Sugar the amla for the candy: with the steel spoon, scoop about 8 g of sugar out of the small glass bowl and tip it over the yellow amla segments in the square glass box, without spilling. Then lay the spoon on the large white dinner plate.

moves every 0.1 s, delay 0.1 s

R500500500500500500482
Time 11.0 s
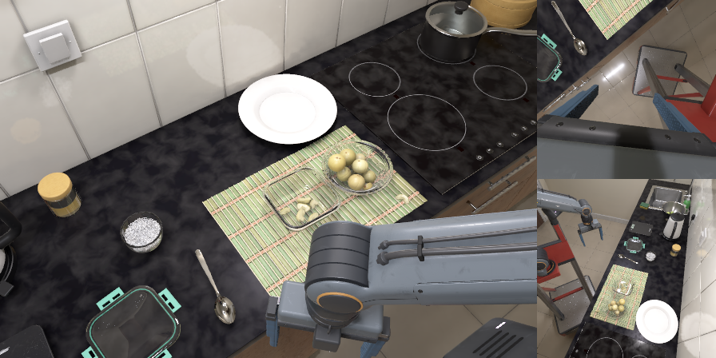C553 R515682306500600500598500480128e612571286

R497501502500499500500
R493502507500498500463
R485505514500495500500
R477507522500491500469
R469510530500489500500
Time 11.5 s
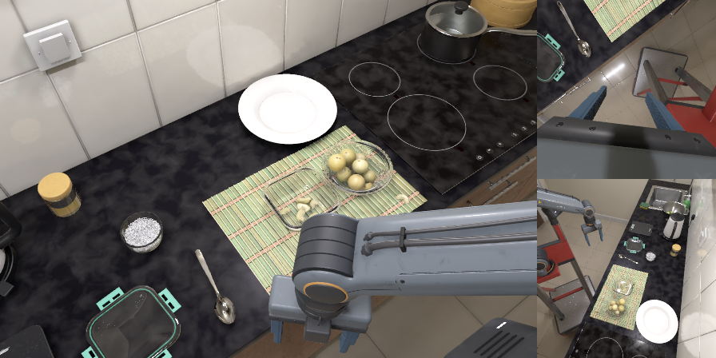C553 R511683310500600500599500485080e608571287

R464512535500487500488
R461515538500486500500
R460516538500486500486
R461518538501486501500
R461520537501486501491
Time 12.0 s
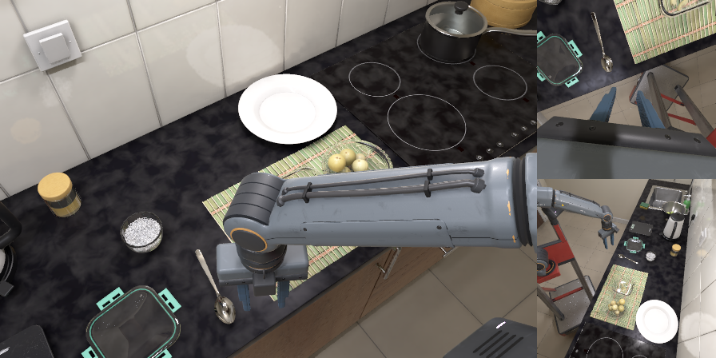C553 R492691329501600499600499509047e585574296

R462522537501486501500
R462523537501486501500
R465524533501488501500
R469527529500489501500
R476530523500491501500
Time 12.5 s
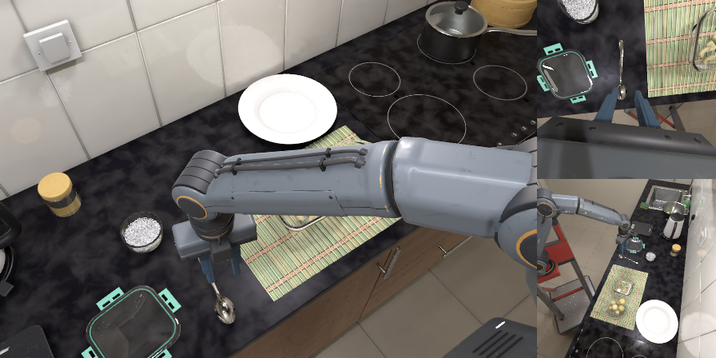C553 R473703348501600499595500533038e563585308

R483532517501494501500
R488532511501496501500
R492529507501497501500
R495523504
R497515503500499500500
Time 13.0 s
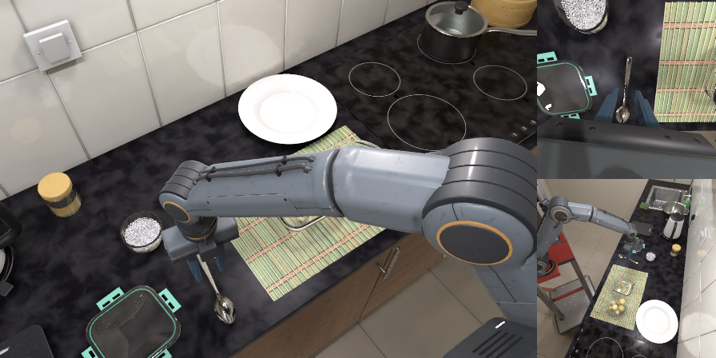C553 R466719355500600500591500542038e550595315

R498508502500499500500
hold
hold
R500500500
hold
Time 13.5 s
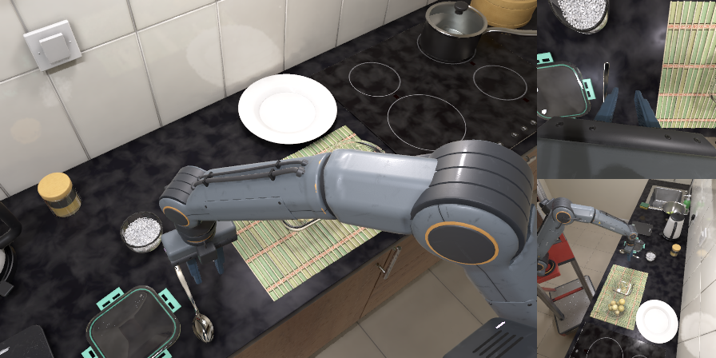C553 R466722356500600500590500543038e548597316

hold
R498500498
R494500495500499500500
R488502489
R483503485500498500500
R481506483500498500500
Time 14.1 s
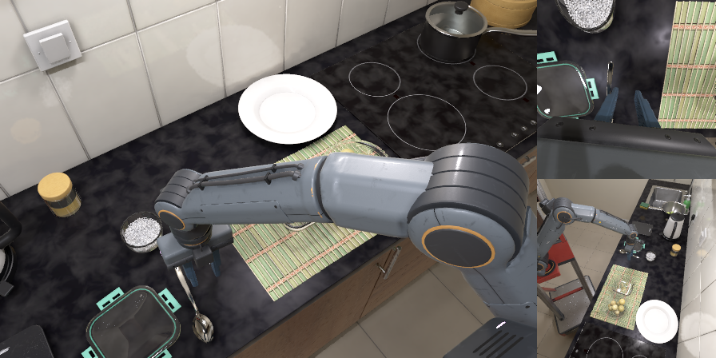C553 R463722354500600500590500543038e547598316

R482507484500498500500
R487507488
R492506493
hold
hold
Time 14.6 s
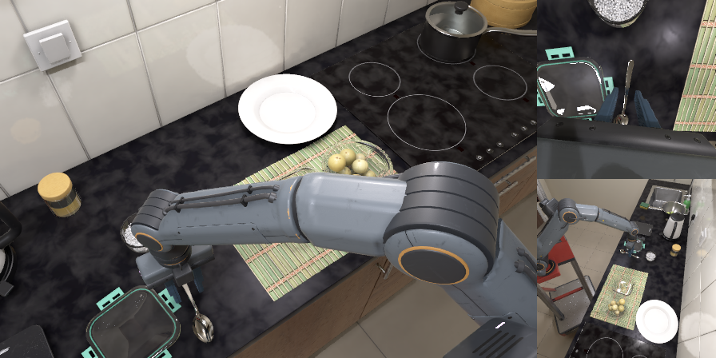C553 R455726347500600500589500546038e541602313

R500500500
hold
R500500500500500500492
R501500500500500501500
R501500500499500503483
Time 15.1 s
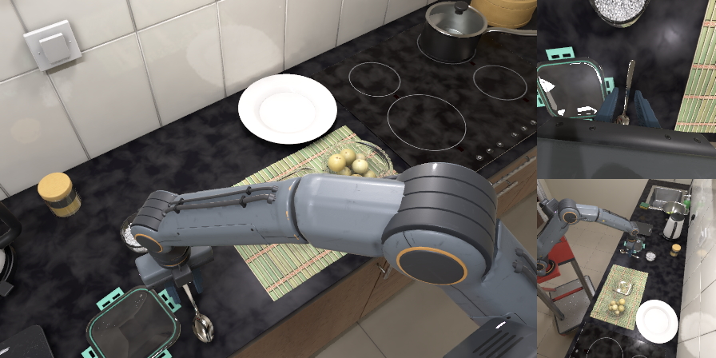C553 R455726347500600500589500546038e541602313

R501500500497501506500
R500500500496502508500
R500500499495502510500
R500500498494502511500
R501499500495502509500
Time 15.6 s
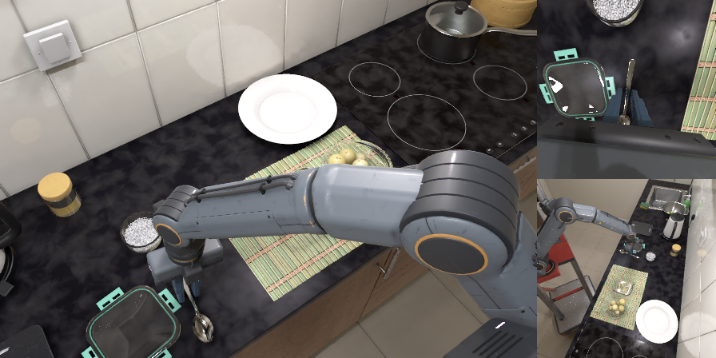C553 R455726347487599494589514543021e545599315

R501500500497501506500
hold
hold
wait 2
R500501500
R500503500
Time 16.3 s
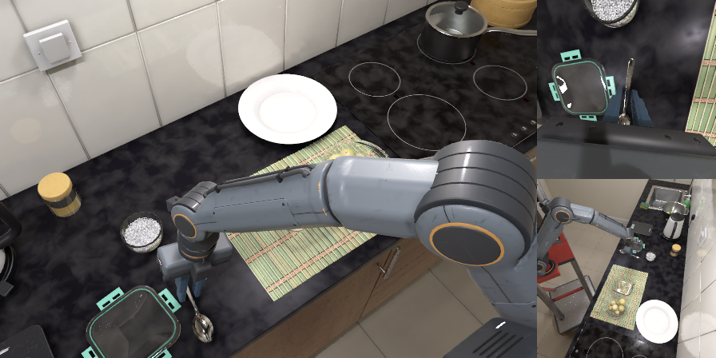C553 R455726347480597491588522541021e549596316

R499504500
R499505500500501500500
R500500500500500500500
hold
hold
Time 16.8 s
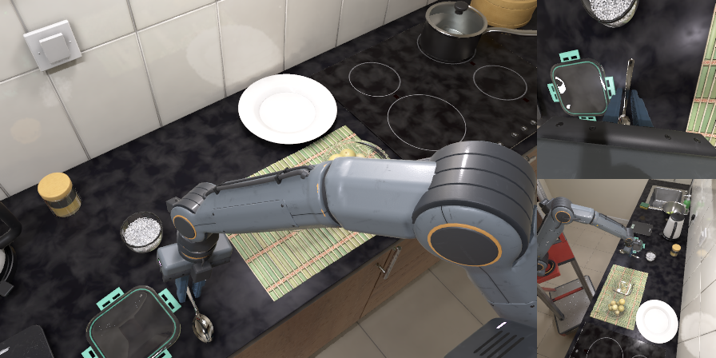C553 R455727347480598491589522541021e549597316

hold
hold
hold
hold
R500500500500501500479
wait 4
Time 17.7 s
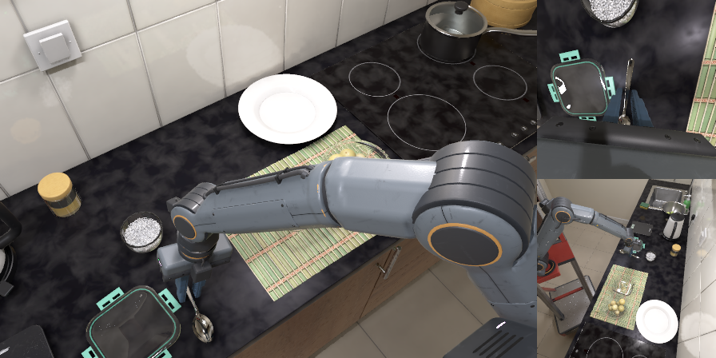C553 R455727347480598491589522540021e549597316

hold
hold
hold
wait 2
R500499500500500499500
R500499500501500497500
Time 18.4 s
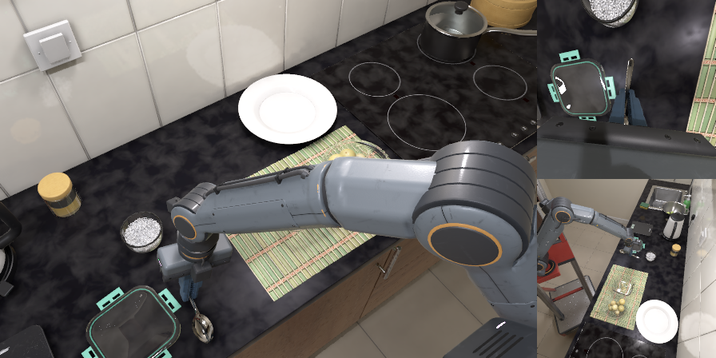C553 R455727347480598491589522540008e549597316

R500499500503499494500
R500499500505499491500
R500499500505500490500
R500500500505500490500
R500500501504500492500
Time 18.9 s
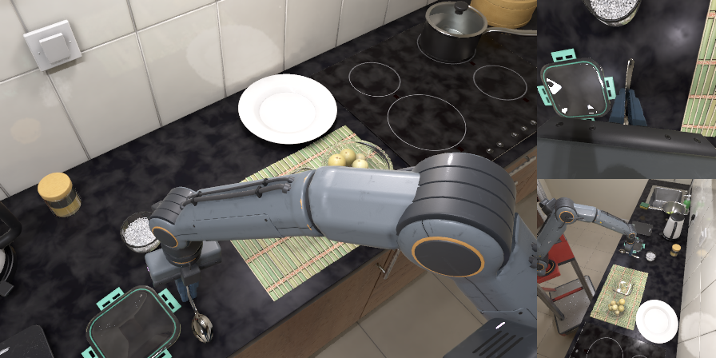C553 R455727347493600497591508542008e545599314

R500500500502500495500
R500500500501500498500
R500500500500500499514
hold
hold
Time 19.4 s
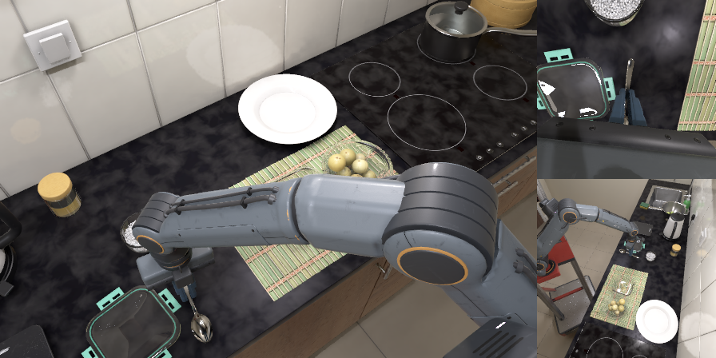C553 R455727347500600500591500542008e541602313

hold
hold
hold
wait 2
R500501500
R500503500
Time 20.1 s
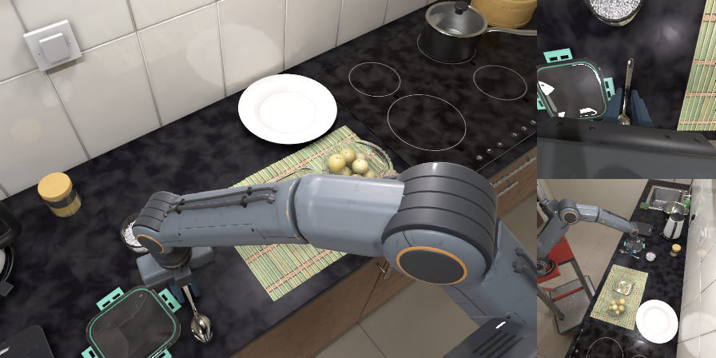C553 R455727347500600499591500542022e541602314

R500505500
R500506499
R500506500
R500500500
hold
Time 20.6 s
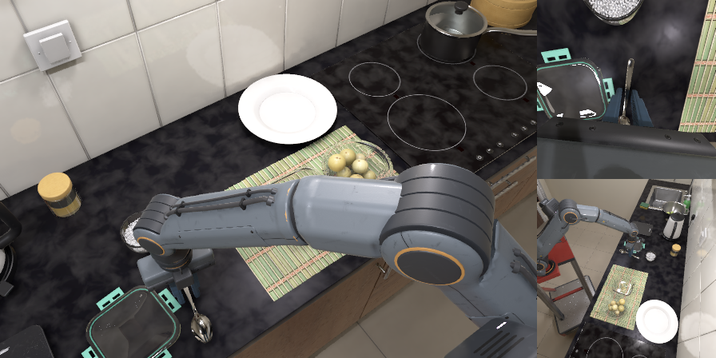C553 R455728347500600500591500542022e540603314

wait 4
R500499500
R500499500500500500478
hold
hold
hold
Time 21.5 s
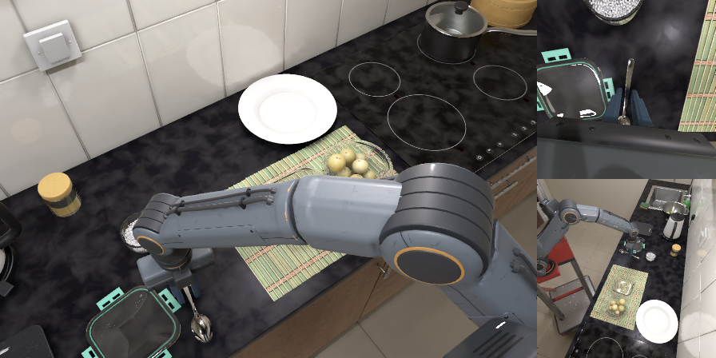C553 R455728347500600499591500542022e541603314

hold
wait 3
R500495501
R499489502501501501500
R498480505501503501500
R497473508502505501500
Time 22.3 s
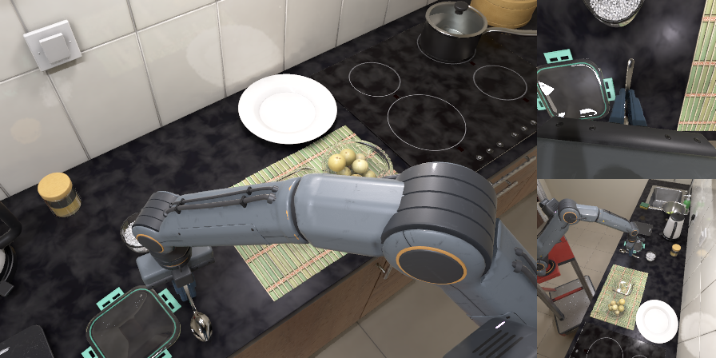C553 R455726347499600500591501542008e541602313

R495469514503508501500
R493469519504510502500
R491474526505512502500
R490477529507514503500
R489481530508515503500
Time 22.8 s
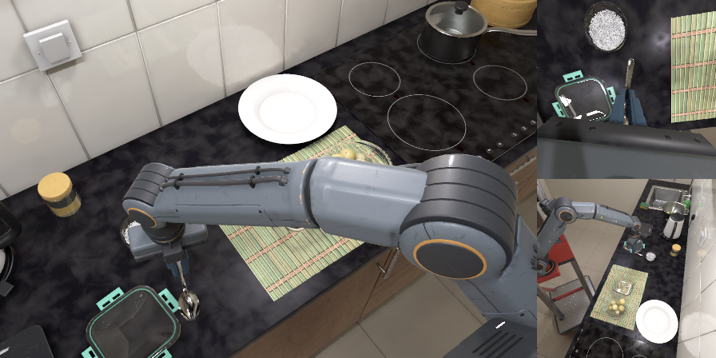C553 R452711356497600506596501527008e545599314

R489481529508516504500
R489482530508516503500
R489483530508515503500
R489486531509515502500
R489489532510514501500
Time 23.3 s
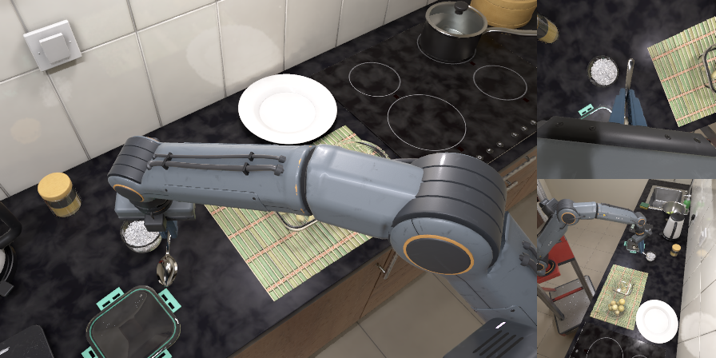C553 R446702371496598521600504500008e543602316

R489492533510514500500
R489493534511514500500
R489494534512514499500
R489494532512513499500
R489495529511512499500
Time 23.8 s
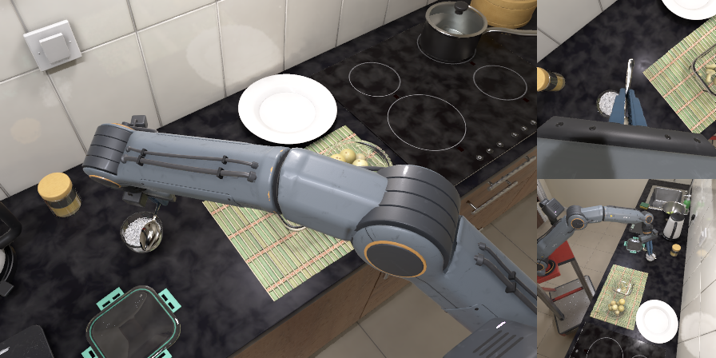C553 R441697389504592538597506475008e534613320

R490496525509510500500
R493498517506507499500
R496498511504505500500
hold
hold
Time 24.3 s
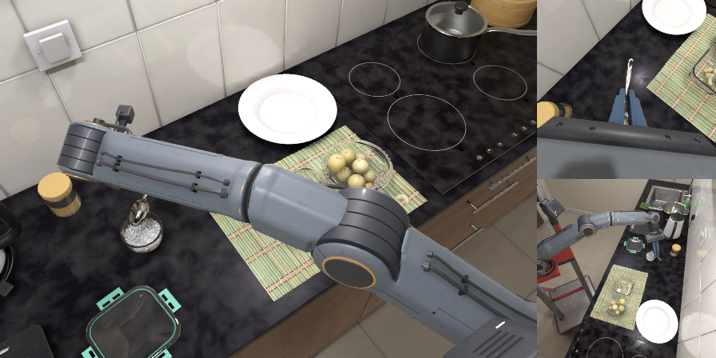C553 R437696400512587549591509460008e526627323

hold
hold
hold
R500499500502500499500
R500499500505500498500
R500499500508500496500
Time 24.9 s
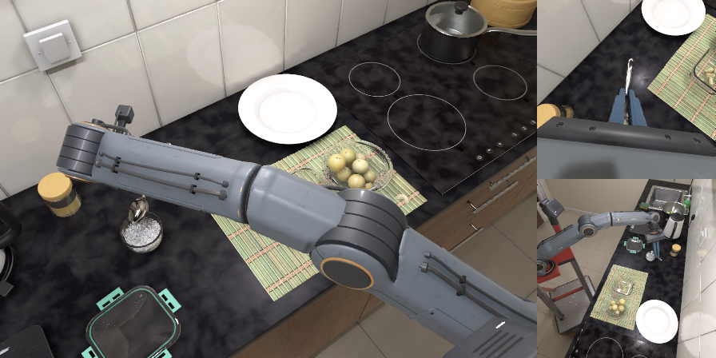C553 R437696401513586550591510460008e525628323

R501498499511500494500
R500499498514500493500
R500499498516500492500
R499501497517500492500
R499501496516500493500
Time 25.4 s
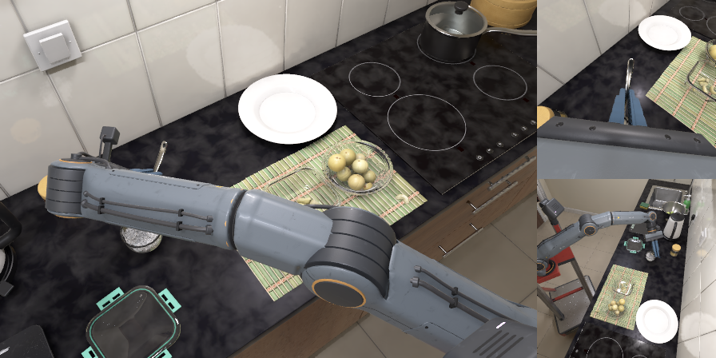C553 R437695400521572566592508462008e521631318

R498504494514500494500
R498507495511500495500
R498510495507500497500
R499511496
R499512496499500500500
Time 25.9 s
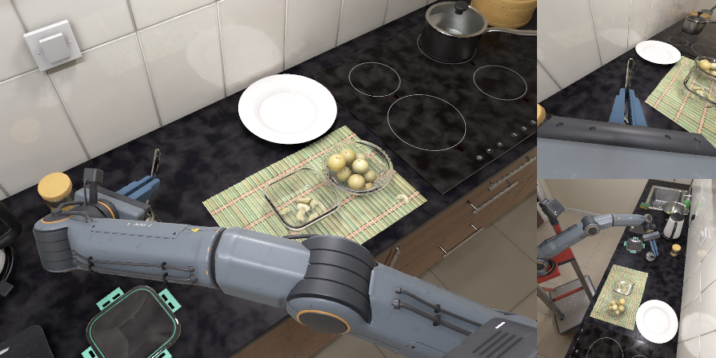C553 R436698398528553580593507464008e516639313

R499512497496500501500
R500512499493500503500
R500511499492500504500
R500511499490500505500
R500510500489500505500
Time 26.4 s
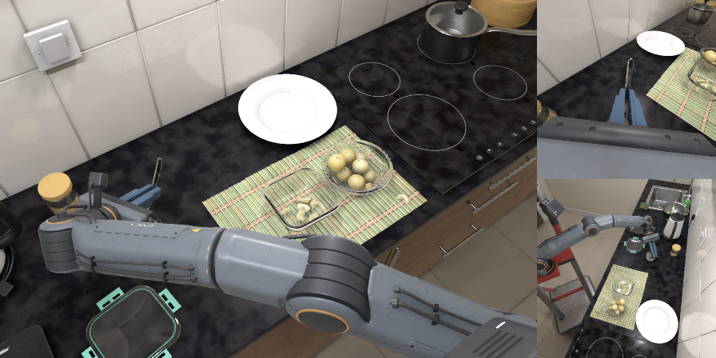C553 R436704396526560576593507463008e517639313

R500508501489500505500
R500508500489499505500
R501508501489500505500
R501507502489500505500
R500507501488500506500
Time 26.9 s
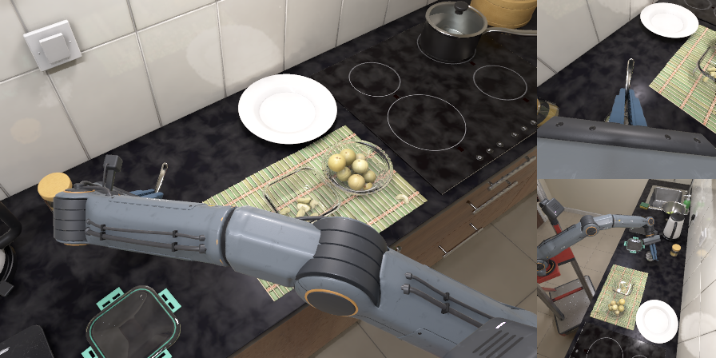C553 R436709397519575563592508462008e520634318

R501506502488500506500
R501506502488500506500
R501505502488500506500
R501503502488500506500
R502502503488500505500
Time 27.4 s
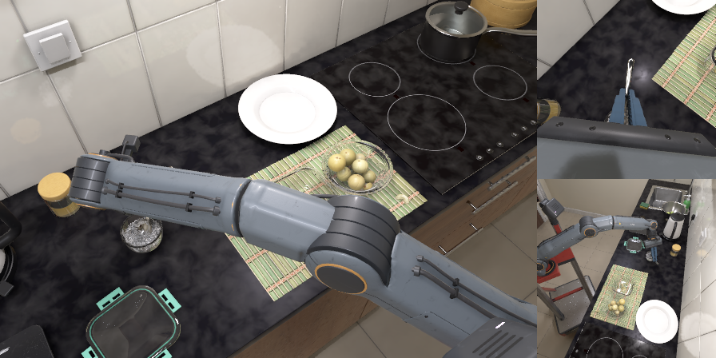C553 R436712398511588546591510460008e524630323

R502502503487499506500
R501502503487499506500
R501503503485500507500
R502504503484500507500
R502503503483500508500
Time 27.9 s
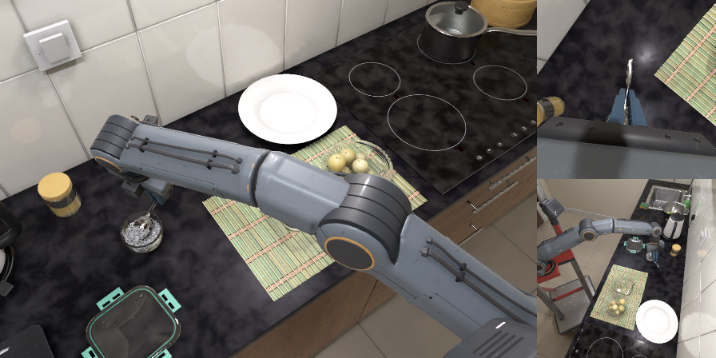C553 R437714399500597524590510458008e528629331

R500503501483500508500
R500503500483500508500
R500502498483500508500
R499501497485500507500
R499501497487500506500
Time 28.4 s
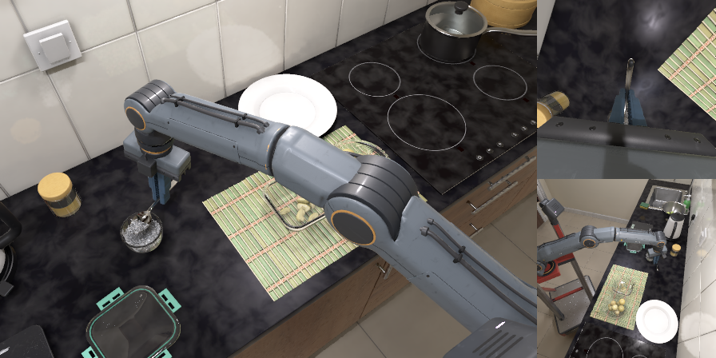C553 R437715400486599495588511455008e533633342

R499500498490500505500
R499499498493500503500
hold
hold
hold
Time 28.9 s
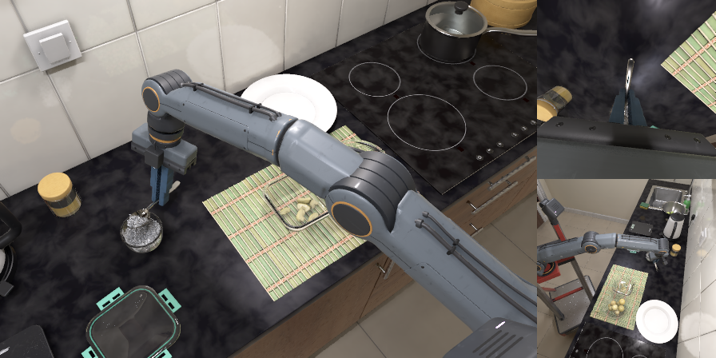C553 R436716398479596480588510453008e534638347

hold
hold
hold
hold
hold
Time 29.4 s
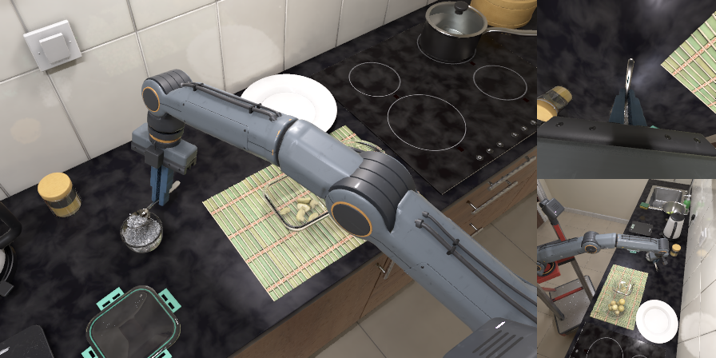C553 R436716398479596480588510453008e534638347

R503499501
R507497502502500500500
R512494504503500499500
R517492505504500497500
R523490508505500496500
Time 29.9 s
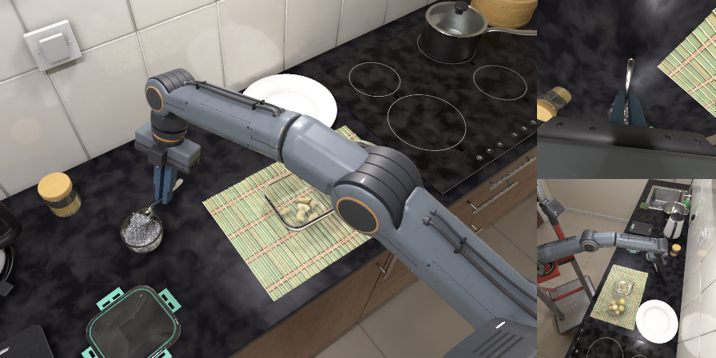C553 R439715399479596483588511453008e536633346

R530488509506500496500
R536488511507500496500
R541489512506500495500
R544490513505500495500
R546493514504500495500
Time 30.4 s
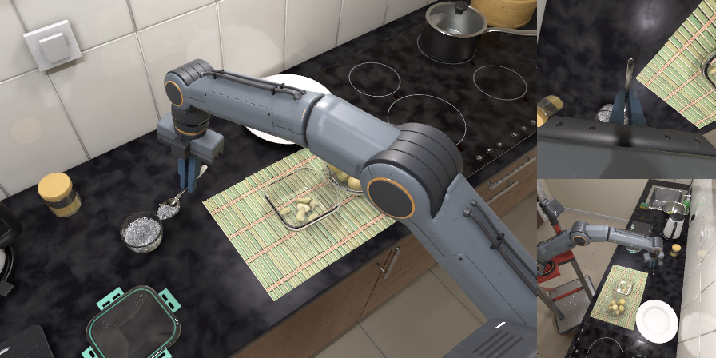C553 R455709404486599493588509454008e545617342

R547494513504500496500
R548495513504500496500
R548495513503500496500
R548495513503500496500
R548495513503500496500
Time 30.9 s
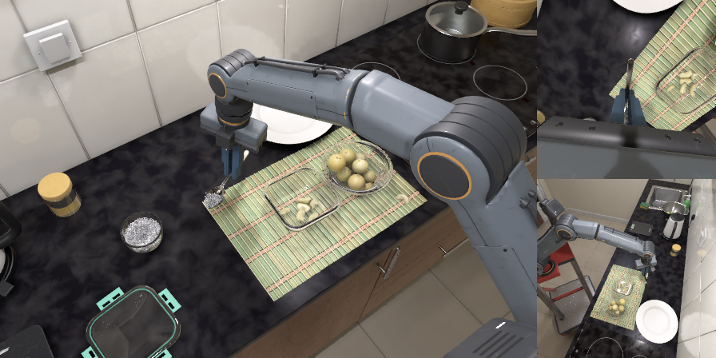C553 R480706411493600500589506455008e557603340

R548495513504500496500
R547496513504500495500
R546495512505500495500
R545496513505500495500
R544496512506500495500
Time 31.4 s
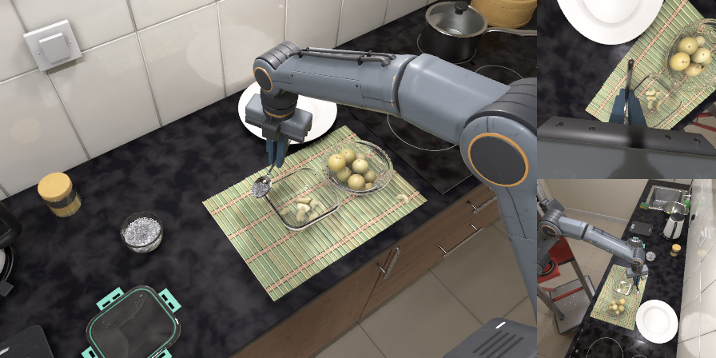C553 R505704417500600507589503455008e569594336

R541496511506500495500
R536496509506500495500
R530497508506501496500
R523498506505501497500
R516499504503500498500
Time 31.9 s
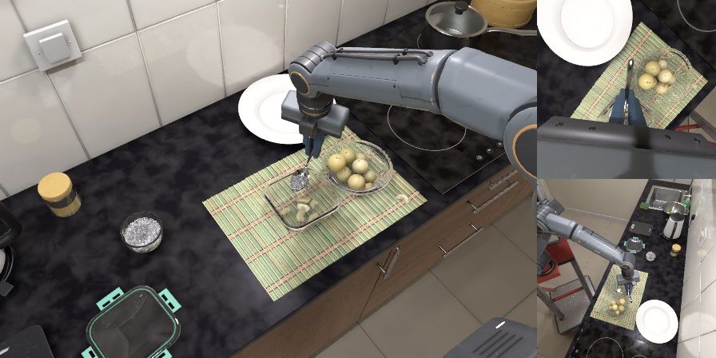C553 R525702422508598517589501455008e577587332

R510499503
R506499501501500499500
hold
hold
hold
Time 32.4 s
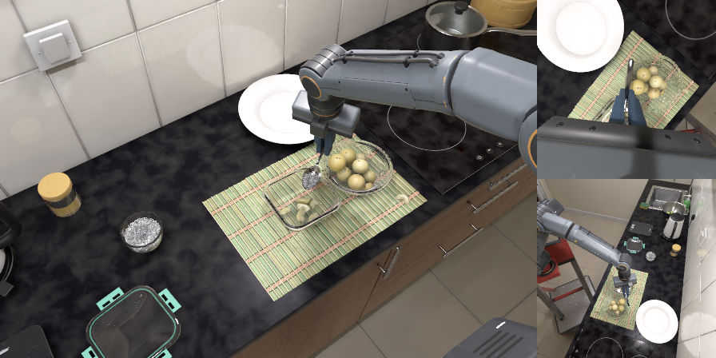C553 R530702423510597521589500455008e579586331

hold
R500499500501500499500
R500499501504500498500
R500498501508500497500
R501498501511500495500
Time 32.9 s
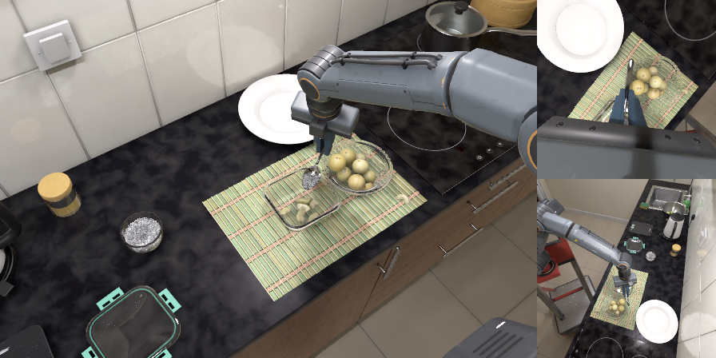C553 R530702423511597523589500455008e579586330

R500496500513500493500
R500496500515500492500
R499496499516500493500
R499496498516500493500
R498495496516500493500
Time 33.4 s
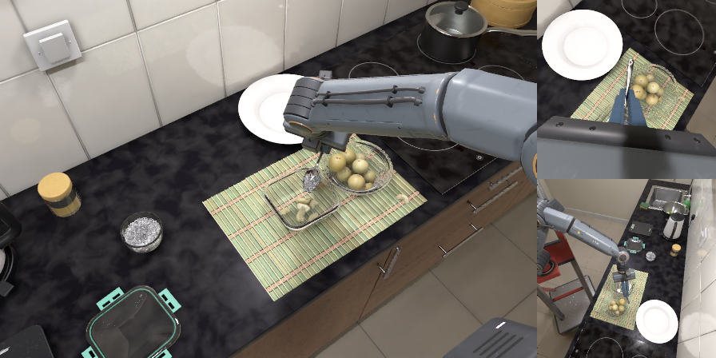C553 R530700423522587544589500455008e576584324

R497495494516500492500
R497494493515500493500
R496494492514500493500
R496493490514500493500
R494493489514500493500
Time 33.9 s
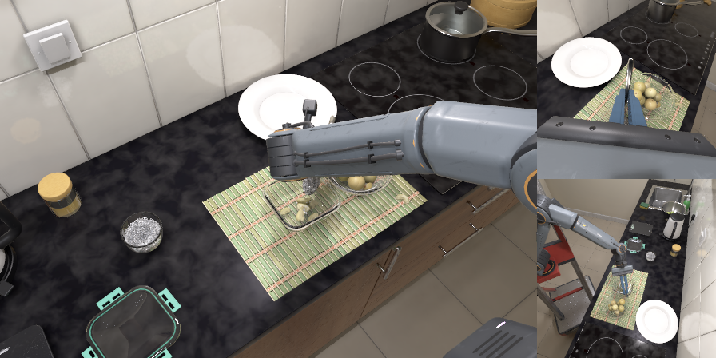C553 R529697420532568566590500455008e571584319

R494492487515500493500
R493492486515500493500
R492491484516500493500
R492491483516500493500
R492491482517501492500
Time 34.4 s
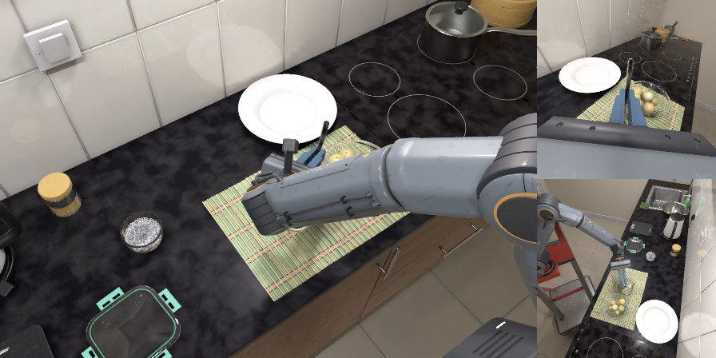C553 R525693413540544581590501456008e562588316

R492492483516501492500
R492493484515500493500
R494493486514500494500
R495494489511500495500
R496496492507500496500
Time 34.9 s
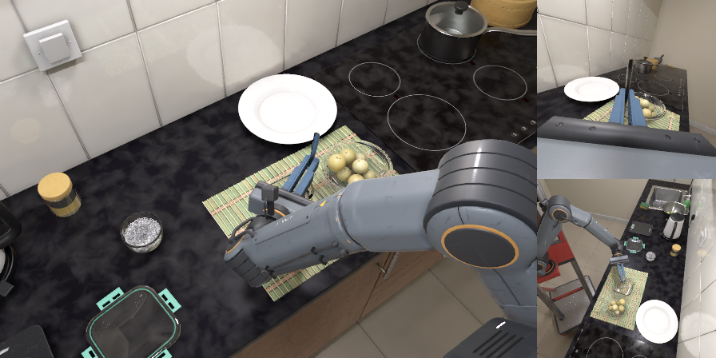C553 R521689405544515589590501456008e550595314

R499498496504500498500
R500499499
hold
hold
hold
hold
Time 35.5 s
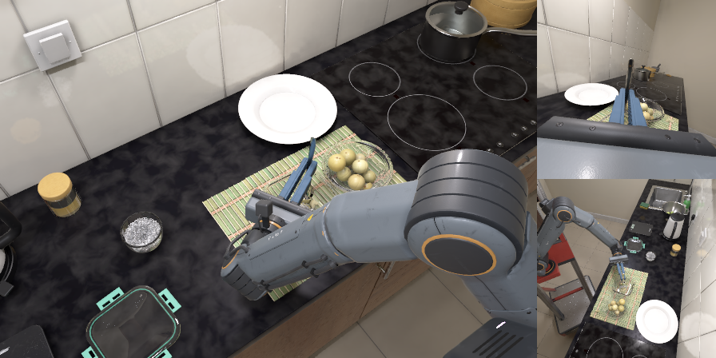C553 R520688402544507590590501456008e547598314

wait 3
R500497503498500501500
R501494507496500502500
R502489513493501503500
R503486519489501505500
R503485524486501507500
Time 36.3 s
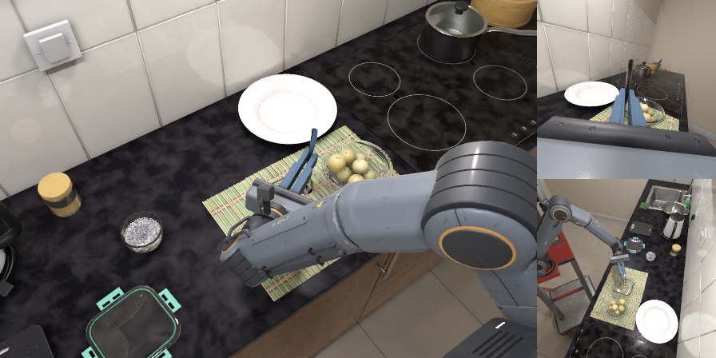C553 R520685406544515588589500455008e550595314

R504487528485500508500
R503494530484500508500
R503501532484500509500
R501507532484500510500
R501510532485501510500
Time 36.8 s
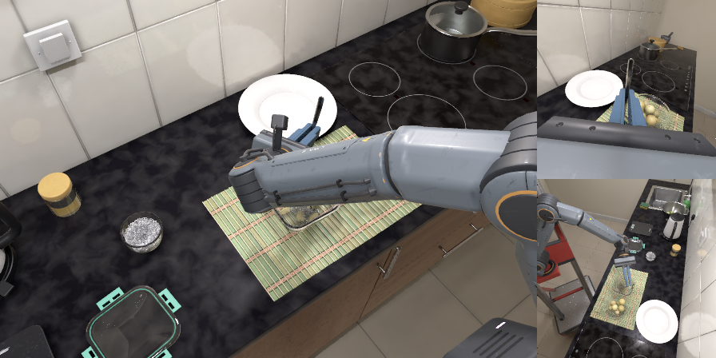C553 R522682422541545579589501454008e564587317

R501512532485501510500
R500513532485500509500
R500513531485500509500
R499515529484500510500
R499516529484501510500
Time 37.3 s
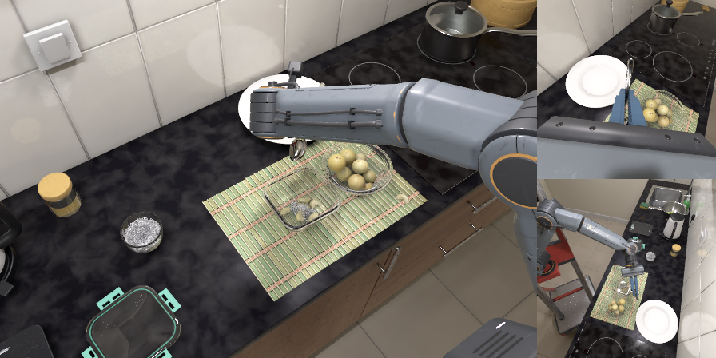C553 R522689439532571563587504451008e568589327

R499515528485501510500
R498516527485501510500
R498516526485500510500
R497518526485500509500
R497518525485500509500
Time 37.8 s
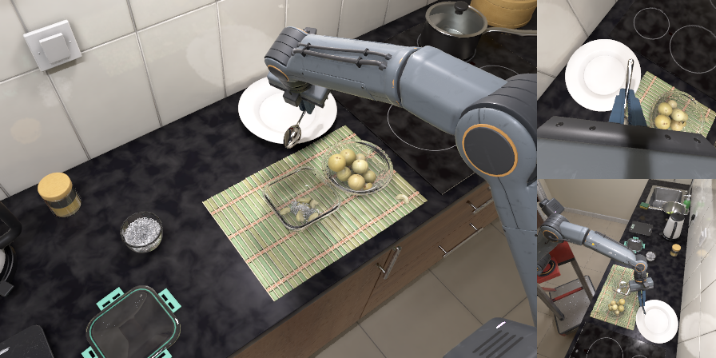C553 R522697453518590540586505449008e569597342

R496520523485501510500
R495522523485501510500
R494526522485501510500
R494530521485501510500
R495530518487501510500
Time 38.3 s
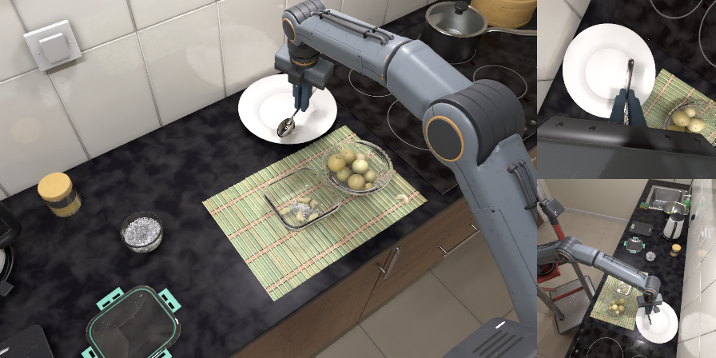C553 R520709465502599513584506445008e569616362

R495527515489501509500
R496519511492501506500
R498513506495500504500
R499505503498500502500
R500501501
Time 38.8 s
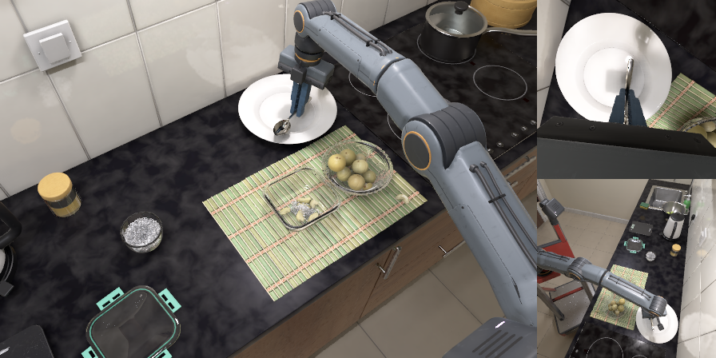C553 R518720471490600498582507444008e569641376

hold
hold
hold
hold
hold
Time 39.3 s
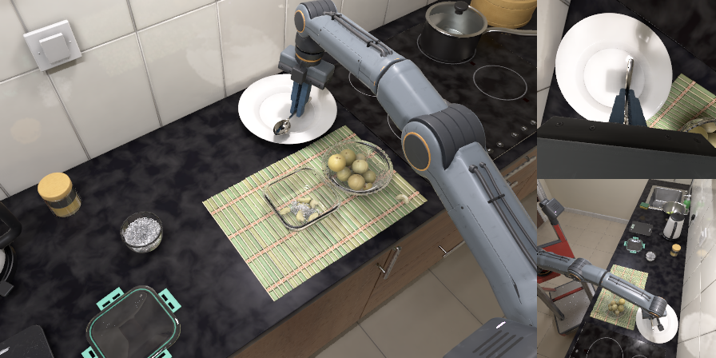C553 R518720471490599498582507443008e569642377

R500501500
R500503500
R500505500
R500505500
R500505500
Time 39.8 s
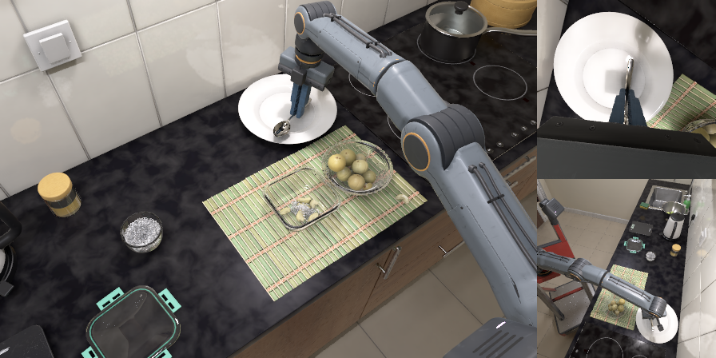C553 R518722471490599498582507443008e569642377

R500505500
R501505500
R501505500
R500505500
R500506500
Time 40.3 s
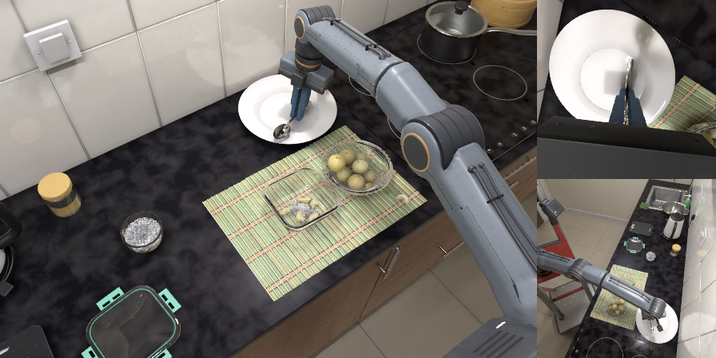C553 R518724471490599498582507443008e569643377

R500507500
R500500500
hold
hold
hold
hold
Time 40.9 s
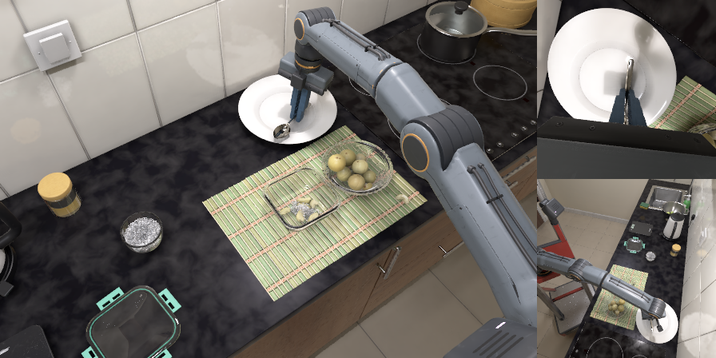C553 R518725471490599498582507443008e569643377

hold
R500500500500500500528
hold
hold
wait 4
R500497500
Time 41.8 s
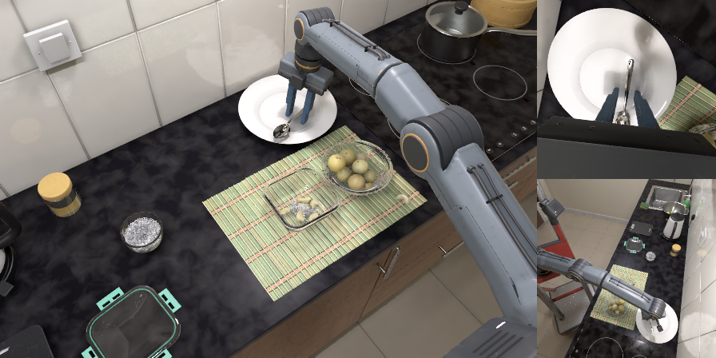C553 R518725471490599498582507443036e569643377

R501494499500500500522
R501487498
R502481496500500500540
R504473492500500500540
R507466486500500500540
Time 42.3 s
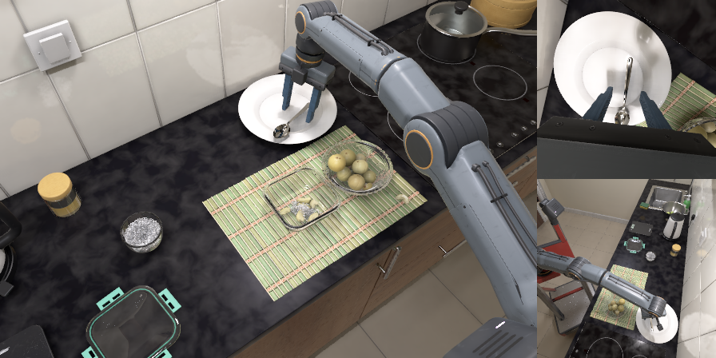C553 R519719470490599498582507443074e570640376

R509461481500500500540
R511459477500500500525
R512461476
R511465477
R508474483
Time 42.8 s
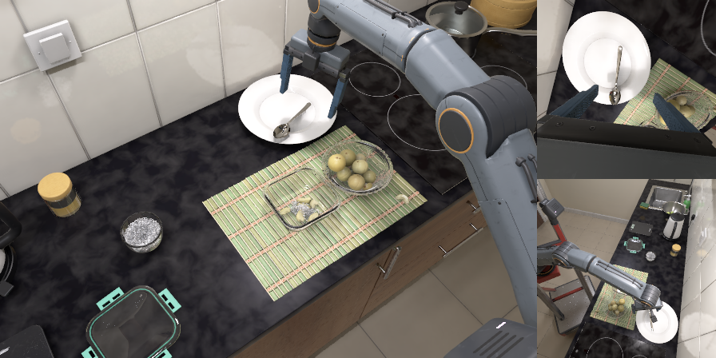C553 R524699459490599499582508443128e574618366

R506482489
R503492494
hold
R500500499
hold
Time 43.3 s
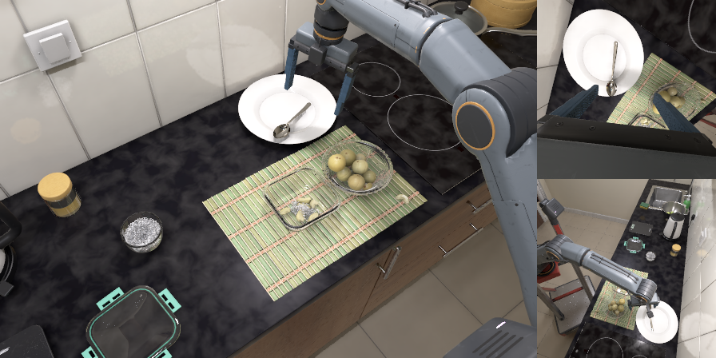C553 R525693455490599498582507443128e577610361

hold
hold
hold
hold
hold
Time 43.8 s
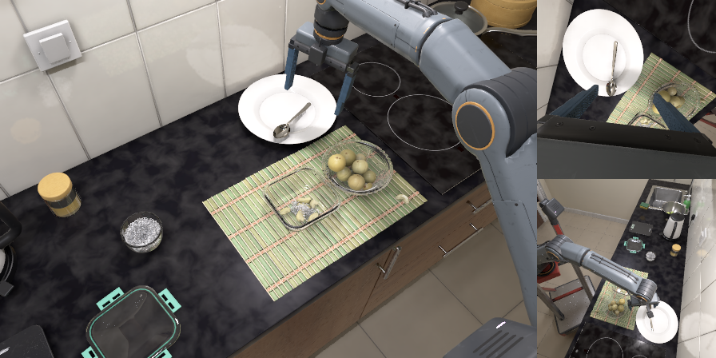C553 R526693455490599498582507443128e577610361

hold
hold
hold
hold
hold
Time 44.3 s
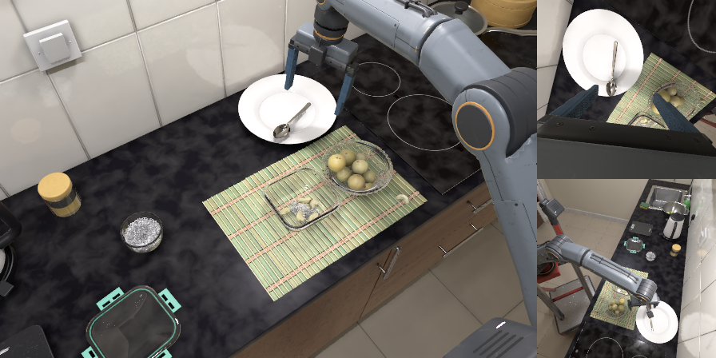C553 R526693455490599498582507443128e577610361

done
